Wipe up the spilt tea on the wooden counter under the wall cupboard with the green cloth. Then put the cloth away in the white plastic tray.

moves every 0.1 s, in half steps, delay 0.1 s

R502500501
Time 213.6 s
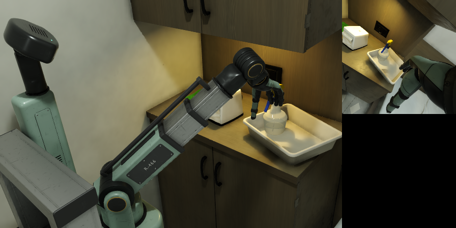C529 R564650517500600500570500571096t515488623i521606624m504606625r487607622e529615492

R492504515
R481508534500498500500
R464516562500496500500
R452522585500496500500
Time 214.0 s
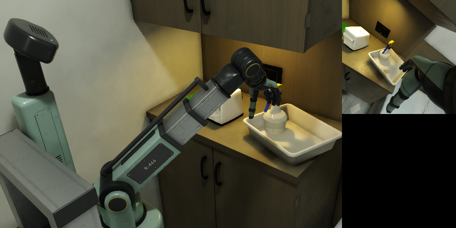C529 R561652522500600500570500572096t515488623i521606624m504606625r487607622e526617497

R443526604500496500500
R441528613500494500500
R441528616
R442526614502494501500
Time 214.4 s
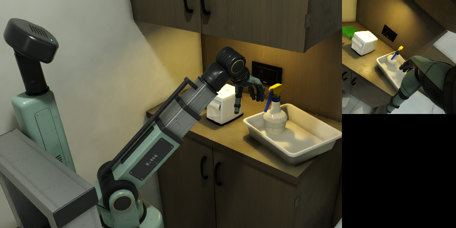C529 R552656539500600500568500574096t515488623i521606624m504606625r487607622e519620508

R443524617502494501500
R444526619503494500500
R444526619503494500500
R444524616503494500500
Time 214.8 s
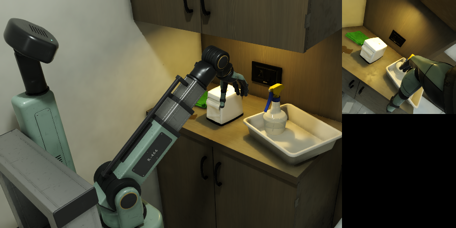C529 R541662564500600500565500576096t515488623i521606624m504606625r487607622e509626529

R445522614502494501500
R447522616502494501500
R447524618502494501500
R447522618
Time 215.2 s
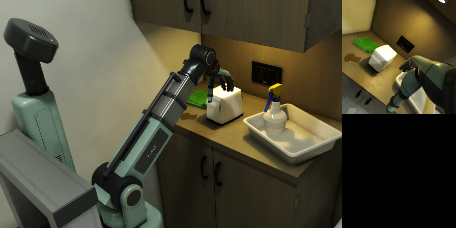C529 R531666585500600500562500578096t515488623i521606624m504606625r487607622e502629546

R447524618500496500500
R450524618500496500500
R454526619502496501500
R458524620503496500500
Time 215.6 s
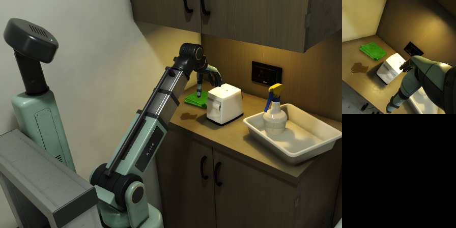C529 R521671607500600499560501580096t515488623i521606624m504606625r487607622e496632565

R461524623
R466528624
R473530625
R481532625
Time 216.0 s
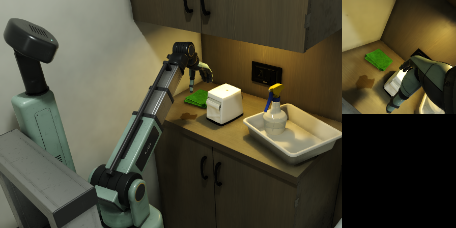C529 R515675627500600499559500580096t515488623i521606624m504606625r487607622e492634580

R489534625
R494538625502502501500
R501544620502504501500
R509548617502506501500
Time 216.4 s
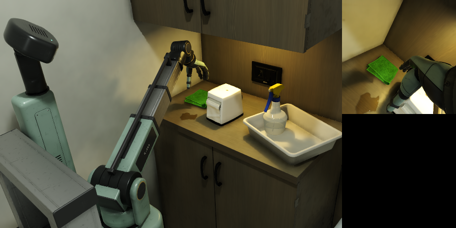C529 R513683653500600500560501580096t515488623i521606624m504606625r487607622e491640607

R519554612501508498500
R526562610501508498500
R531574601501508498500
R534584591502508501500
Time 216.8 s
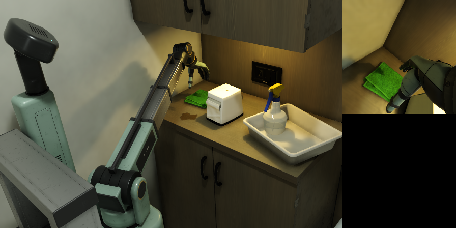C529 R517695673500600499564500577096t515488623i521606624m504606625r487607622e494650628

R533584571502506501500
R530574550
R522550527501502498500
R512524511
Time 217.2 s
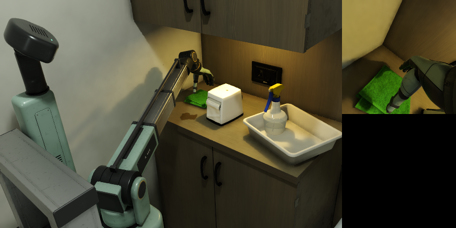C529 R522708684499600500566501575096t515488623i521606624m504606625r487607622e498659637

hold
hold
hold
hold
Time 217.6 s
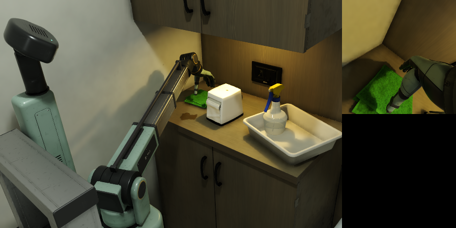C529 R523709685500600500567500575096t515488623i521606624m504606625r487607622e499662639

hold
hold
R501496498
hold
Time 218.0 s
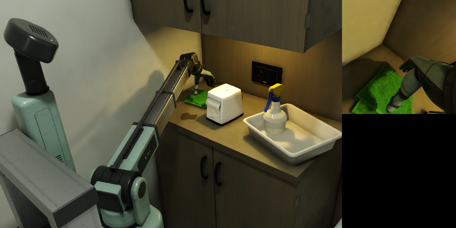C529 R523709685500600500567500575096t515488623i521606624m504606625r487607622e499662638

hold
hold
R501512496
R499528492500502500500
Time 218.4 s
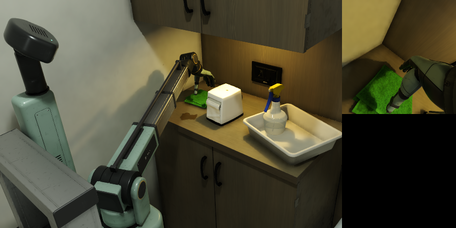C529 R523710684500600500567500575096t515488623i521606624m504606625r487607622e499663638

R498542490
R498544493500504500500
R500538497
R501530498
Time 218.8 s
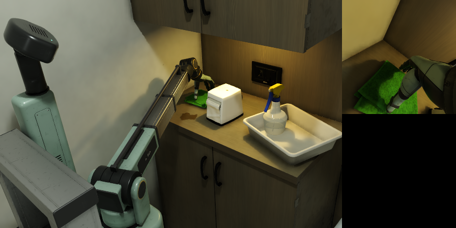C529 R523717683500600500568500573096t515488623i521606624m504606625r487607622e498669637

R501518498
hold
R501502498
hold
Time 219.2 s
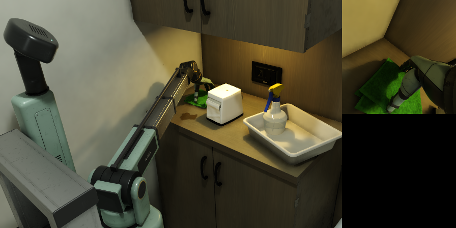C529 R523720683500600500568500573096t515488623i521606624m504606625r487607622e498671637

hold
Rt500501500i500499500m500498500r500498500
Rt500504501i500495501m500495500r500495500
Ri500495501m500495500r500495500
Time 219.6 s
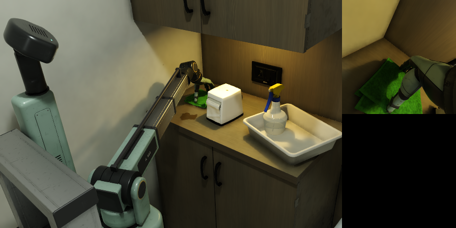C529 R523720683500600500568499573096t515489623i521604625m504605625r488604622e498671637

R503500500t500507501i500493501m500494500r500495500
Rt500509501i500493500m500494500r500495500
Ri500494500m500494500r500495500
R501498498t500507500i500494500m500494500r500495500
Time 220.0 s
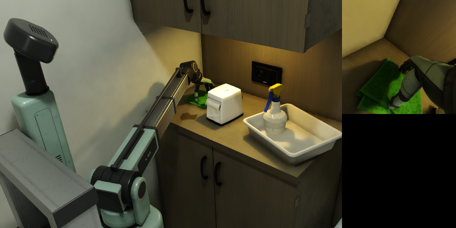C529 R523720683500600500568500573087t515495624i521596625m504598625r488598622e498671637

Rt500506500i500494500m500494500r500495500
Rt500507500i500494500m500494500r500495500
Rt500507500i500494500m500494500r500495500
Rt500507500i500494500m500495500r500495500
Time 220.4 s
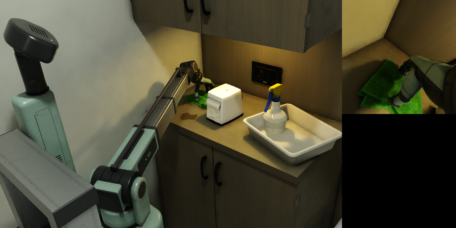C529 R523720683500600500568500573072t515503624i521589625m504590625r488591621e498671637

Rt500507500i500494500m500495500r500495500
R501500498t500507500i500494500m500495500r500495500
Rt500506501i500494501m500495501r500495500
Rt500506501i500494501m500495501r500495500
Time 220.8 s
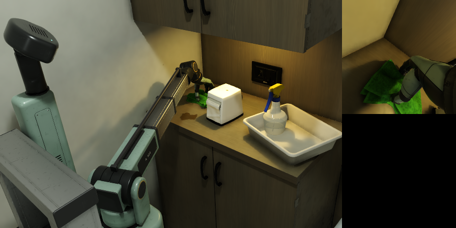C529 R523720683500600500568500573059t515509624i521583625m504584625r488586621e498671637

Ri500495500m500495500r500495500
Ri500495500m500495500r500495500
Rt500503500i500494500m500495500r500495500
Rt500504500i500494500m500495500r500495500
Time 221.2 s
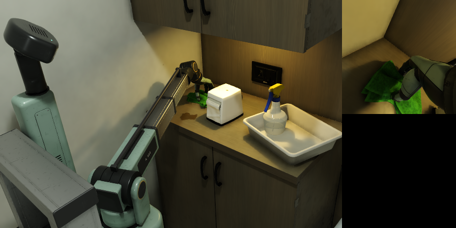C529 R523719683500600500568500573050t515513625i521577626m504578625r488580622e498671637

R503498500i500494500m500495500r500495500
Rt500505500i500493500m500495500r500495500
Ri500493500m500495500r500495500
R501498498t500506499i500492499m500495500r500495500
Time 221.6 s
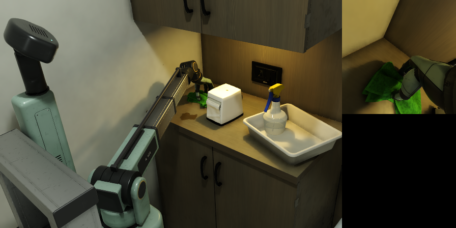C529 R523719683500600500568500573040t515515625i521569626m504572625r488573622e498671637

Rt500506499i500492499m500495500r500495500
Rt500507500i500492500m500495500r500495500
Ri500493500m500495500r500495500
R500496500t501501500i500492499m500494500r500495500
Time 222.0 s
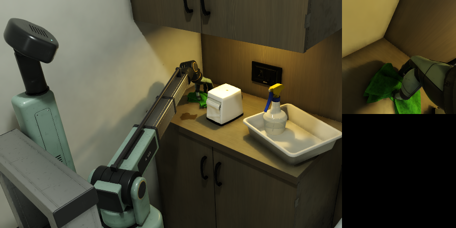C529 R523719683500600500568500573032t514517625i521563627m504566626r488567622e498671637

R501484498i500490498m500494499r500494500
R497468495i500490499m500494499r500494500
R489452479m500494499r500494500
R476444463i500491499m500495500r500494500
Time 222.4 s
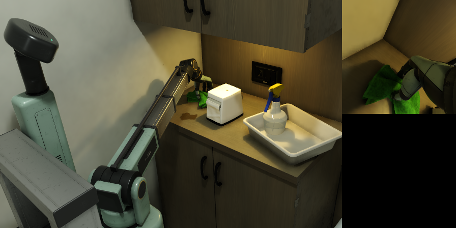C529 R522716683500600500568500573031t515513625i521557627m504561625r488561622e498669637

R460454439i500490498m500495500r500494499
R446472419i500495498m500494499r500493499
R439488409m500494499r500494499
R436492407m500494499r500494500
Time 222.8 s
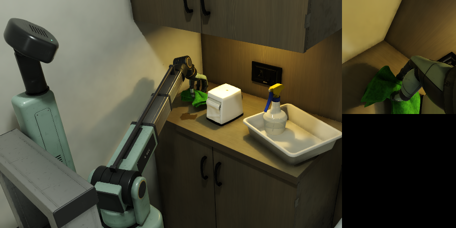C529 R513709669500600500568499573028t515510625i522552626m504555626r488554622e489662623

R436494407m500495500r500495500
R437494405m500494500r500494500
R437496405m500494499
R440498410t501522498i499491497m500496498
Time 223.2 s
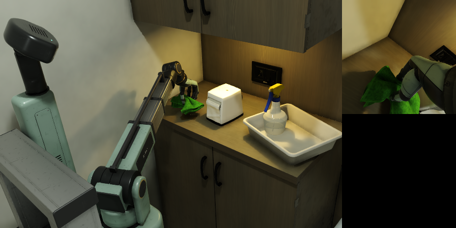C529 R501708652500600501568499573027t515509625i521551626m504550627r487549623e477662606

R450506427t502534494i498485494m501494496
R461514445t503542490i497481491m501491495
R478512470m501490495
R491506486t503539489
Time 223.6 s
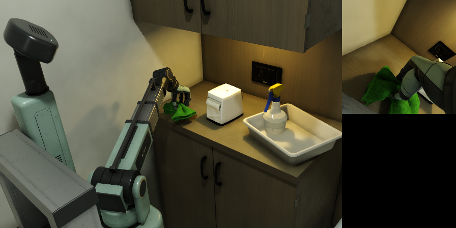C529 R493709642500600501568499573020t515515625i522549625m505550626r487549623e471663596

Rt503540489m500488494
hold
hold
R503518500m500488494
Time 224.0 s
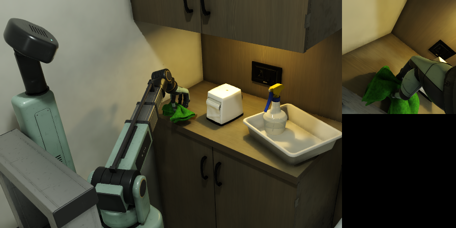C529 R492710641500600500568500573019t516516625i522549625m505550626r487549623e470664595

R502540501t502540488
R503556503
R508552507
R526536522
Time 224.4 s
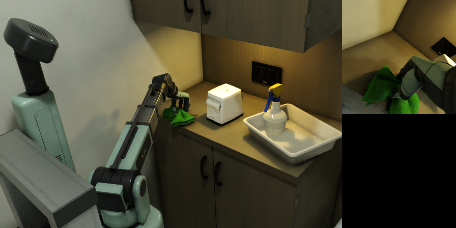C529 R492717641500600500568500573019t516516625i522549625m505550626r487549623e470669595

R545516542
R556508557
R561508564
R561510561
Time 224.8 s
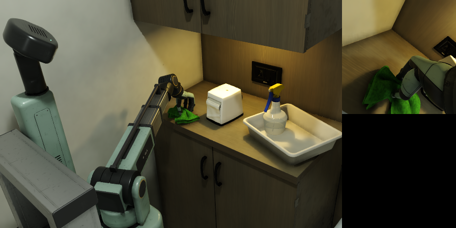C529 R499719648500600500568501573019t516516625i522549625m505549626r487549623e475672601

R562510557
R567508542
R565508523
R542508486
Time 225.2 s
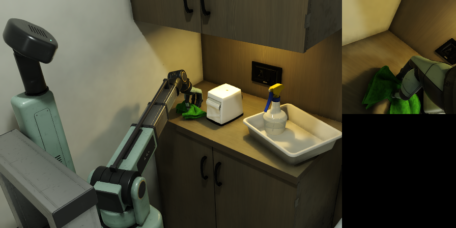C529 R511719657499600499568501573019t516516625i522549625m505549626r487549623e487671612

R507508453
R477506435t502540489
R461506429
R451506431
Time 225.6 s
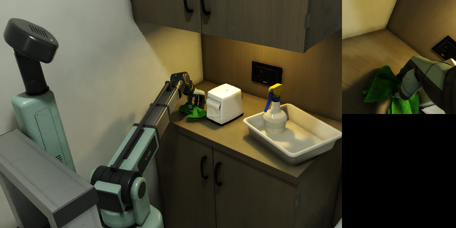C529 R510719649500600500568500573018t516517625i522550626m505550626r487549623e485672603

R447506433
R443506437
R445508447
R459506483
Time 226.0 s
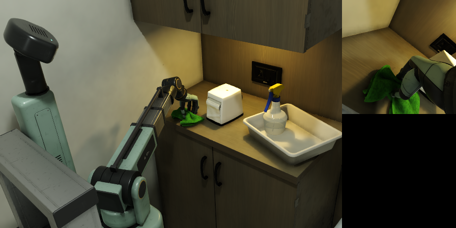C529 R501719639500600501568499573018t516517625i522550626m505550627r487549623e478672594

R479506521
R508508549
R534508559
R552508559
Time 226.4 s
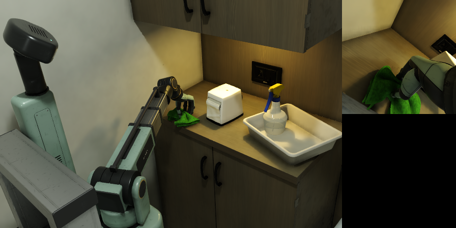C529 R499719643500600500568500573018t516516625i522550625m505549626r487549623e476672597

R561508558
R562506560
R559502557
R546482545
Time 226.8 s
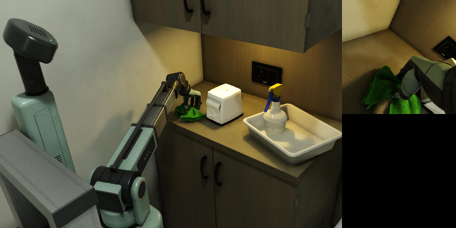C529 R509719653499600499568501573018t516516625i522550625m505549626r487549623e485672608

R523454528
R492420509501506498500
R467400492501512498500
R456406480500514500500
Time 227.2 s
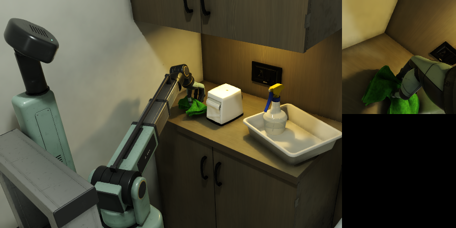C529 R511710657500600500570500572018t516516625i522550626m505550626r487549623e487666611

R459428474500512500500
R475458480500508500500
hold
hold
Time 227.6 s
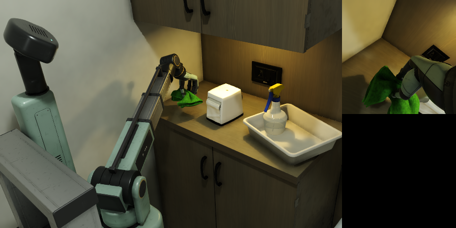C529 R504698653501600500574499567018t515516625i522550626m505550627r487549623e479654609

hold
hold
R501498498
R501496496499502502500
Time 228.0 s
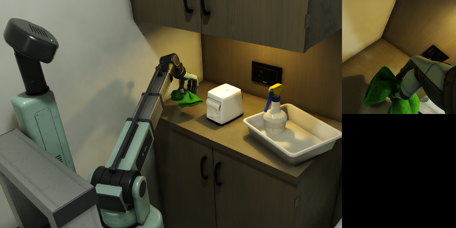C529 R504698653500600500574500567018t515516625i522550626m505550627r487549623e479654609

R496486478502506501500
R493472457502510501500
R495456427500514500500
R504446408499518502500
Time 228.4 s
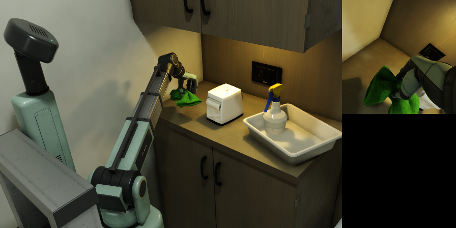C529 R503694646500600501578500563018t514516625i522550625m505550627r487549623e477650603

R523442395500518500500
R540446394500514500500
R558454397500510500500r502494496
R570460402497508500500
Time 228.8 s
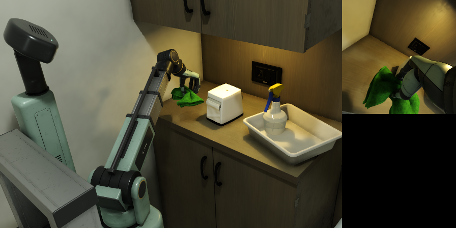C529 R507685629500600501583499556018t513516625i522550625m505550627r487549623e478644591

R580468405497508500500r501494497
R583476408r501495498
R589484410500506500500
R592488410
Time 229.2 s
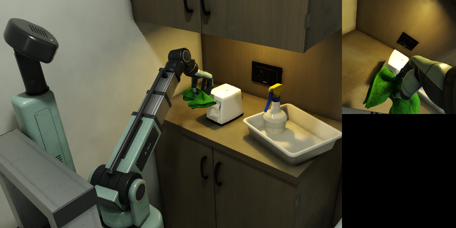C529 R523679610499600500585500553018t513516625i522549625m505550627r487549623e491639572

R593492412
R593492414498504499500
R595494416
R598496418
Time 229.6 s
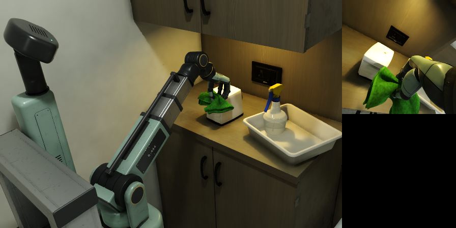C529 R540678594500600500586500551018t513516625i522549625m505550627r488549623e504638559

R598500418500502500500
R598502418
R598508418
R602512419498502499500
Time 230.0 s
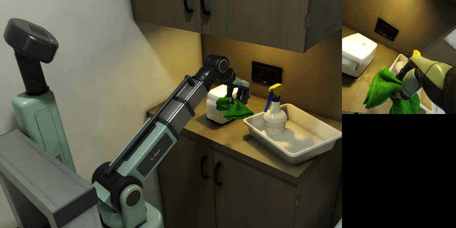C529 R557678578499600501586500551018t513516625i522549625m505550627r488549623e519639547

R601514424498504499500
R602512429
R603516434500504500500
R606522439500504500500
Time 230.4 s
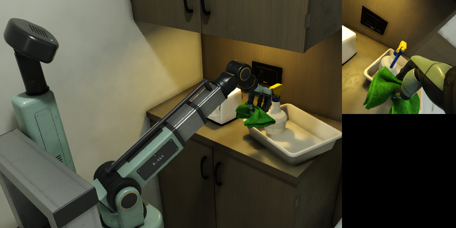C529 R573681566499600500587500549018t512516625i522549625m505550627r488549623e530640539

R613526456498506499500
R615530478498508499500
R611538510498508499500
R598546530500510500500
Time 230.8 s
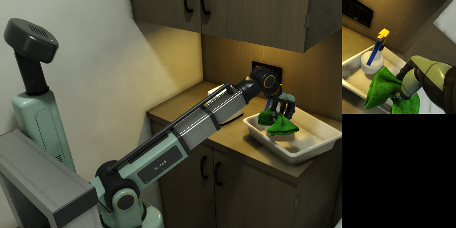C529 R596687559499600500589500546018t512516625i522549625m505550627r488549623e553644533

R571552538
R542552528501506498500
R515538516
hold
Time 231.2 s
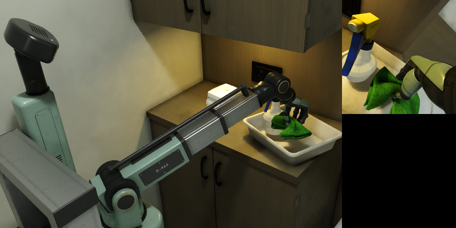C529 R606695564499600500590500543018t512516625i522549625m505550627r488549623e561650538

R500502503
hold
hold
hold
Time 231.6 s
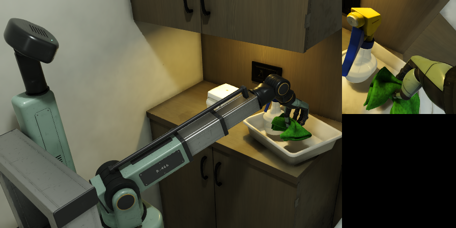C529 R606697564500600501590500543018t512516625i522549625m505550627r488549623e561652539

hold
R499500502
hold
hold
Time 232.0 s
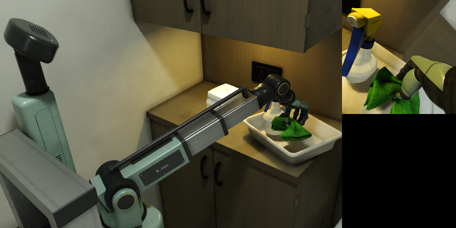C529 R606697564500600501590500543018t512516625i522549625m505550627r488549623e561652539

hold
R502518501
R502538501
R500554500
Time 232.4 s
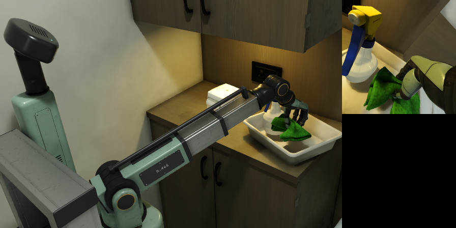C529 R606698565500600501590500543018t512516625i522549625m505550627r488549623e561653539

R501560498
R501564498
R503566500
R503558500
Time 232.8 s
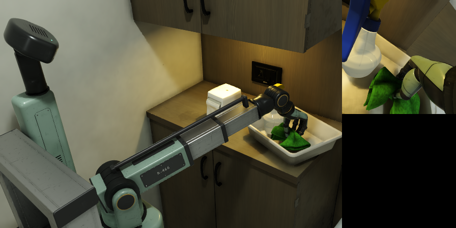C529 R607711564500600501590500543018t512516625i522549625m505550627r488549623e561665539

R503548500
R503528500
hold
hold
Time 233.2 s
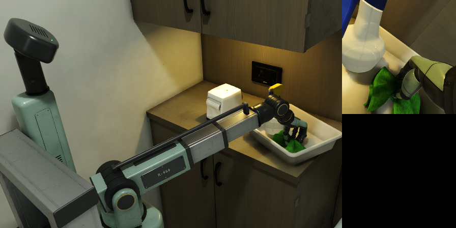C529 R607718564500600501590500543018t511516625i522549625m505550627r488549623e561670539

hold
Rt506536491i497487494m499493496r500499498
Rt504516498i499508501m498512500r499512501
R502498501t504495500i500532502m499535501r499530501
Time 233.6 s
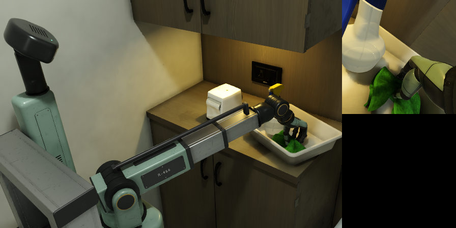C529 R607718564500600501590500543021t511518625i520554626m504555627r487554623e561670539

Rt504485499i501536499m500534499r500532500
Rt503481499i500530497m501524497r502530497
Rt501487499i500515497m501512497r501515497
Rt500497500i500504499m500504499
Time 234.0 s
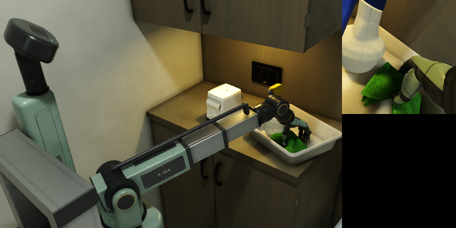C529 R607718564500600501590500543072t515503624i521590625m504589626r487589622e561670539

Ri500499500
hold
R500498500t500501500r500499500
hold
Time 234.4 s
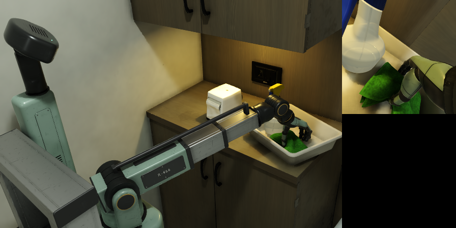C529 R607718564500600501590500543074t515502624i521591625m504591625r487592621e561670539

R500496500
hold
R502496501
R502486501
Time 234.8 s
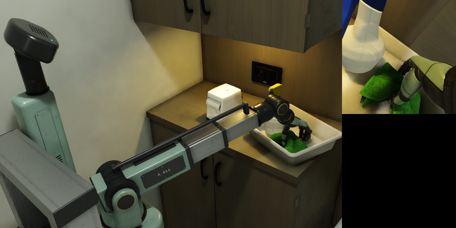C529 R607717564500600501590500543074t515502624i521591625m504591625r487591621e561670539

R501466498
R497442495
R489420488
R476410476
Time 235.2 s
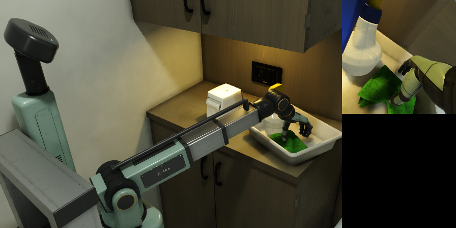C529 R606708564500600501590500543074t515503624i521591625m504591625r487591621e561662538

R462414459
R447430443
R437448432
R431458427
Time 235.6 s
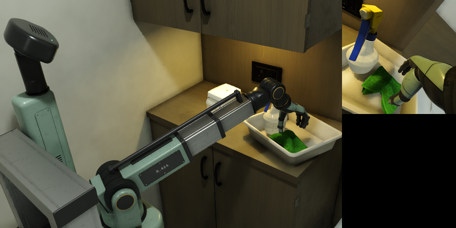C529 R598695554500600501590500543074t515503624i521591625m504591625r487591621e552651530

R428460427
R435462435
R447468445
R463478463
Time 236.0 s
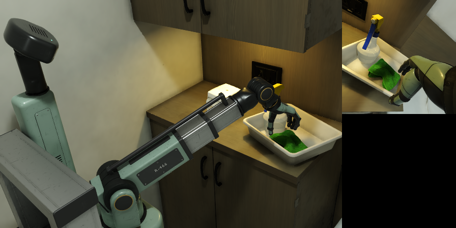C529 R585688542500600501590499543074t515503624i521591625m504591625r487591621e540646519

hold
hold
R502500501
hold
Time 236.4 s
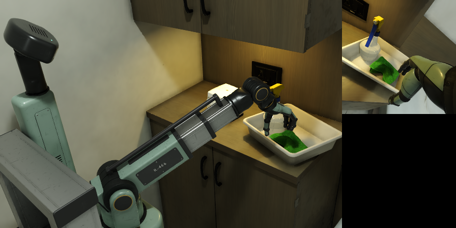C529 R583686540500600501590500543074t515503624i521591625m504591625r487591621e538645517

hold
hold
hold
hold
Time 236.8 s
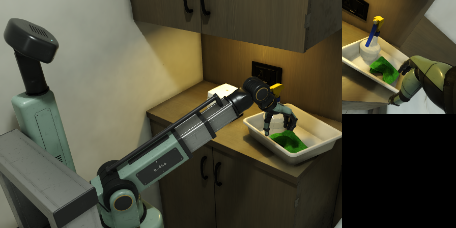C529 R583687540500600501590500543074t515503624i521591625m504591625r487591621e538645517

hold
hold
hold
hold
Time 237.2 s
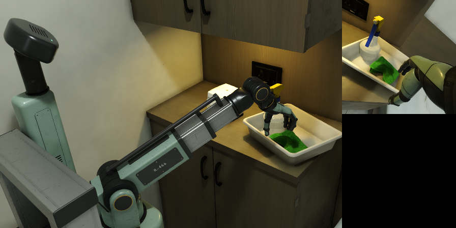C529 R583687540500600501590500543074t515503624i521591625m504591625r487591621e538645517

hold
hold
hold
hold
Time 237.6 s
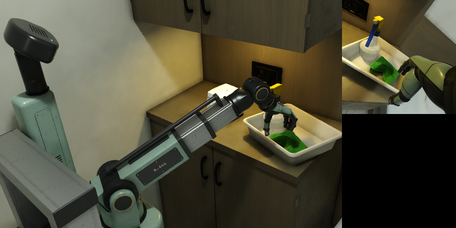C529 R583687540500600501590500543074t515503624i521591625m504591625r487591621e538645517

hold
hold
hold
hold
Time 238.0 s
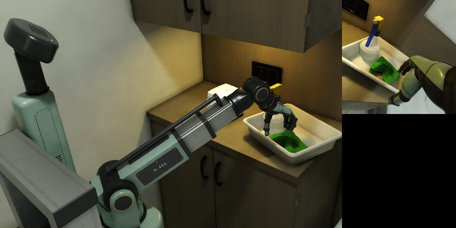C529 R583687540500600501590500543074t515503624i521591625m504591625r487591621e538645517

done
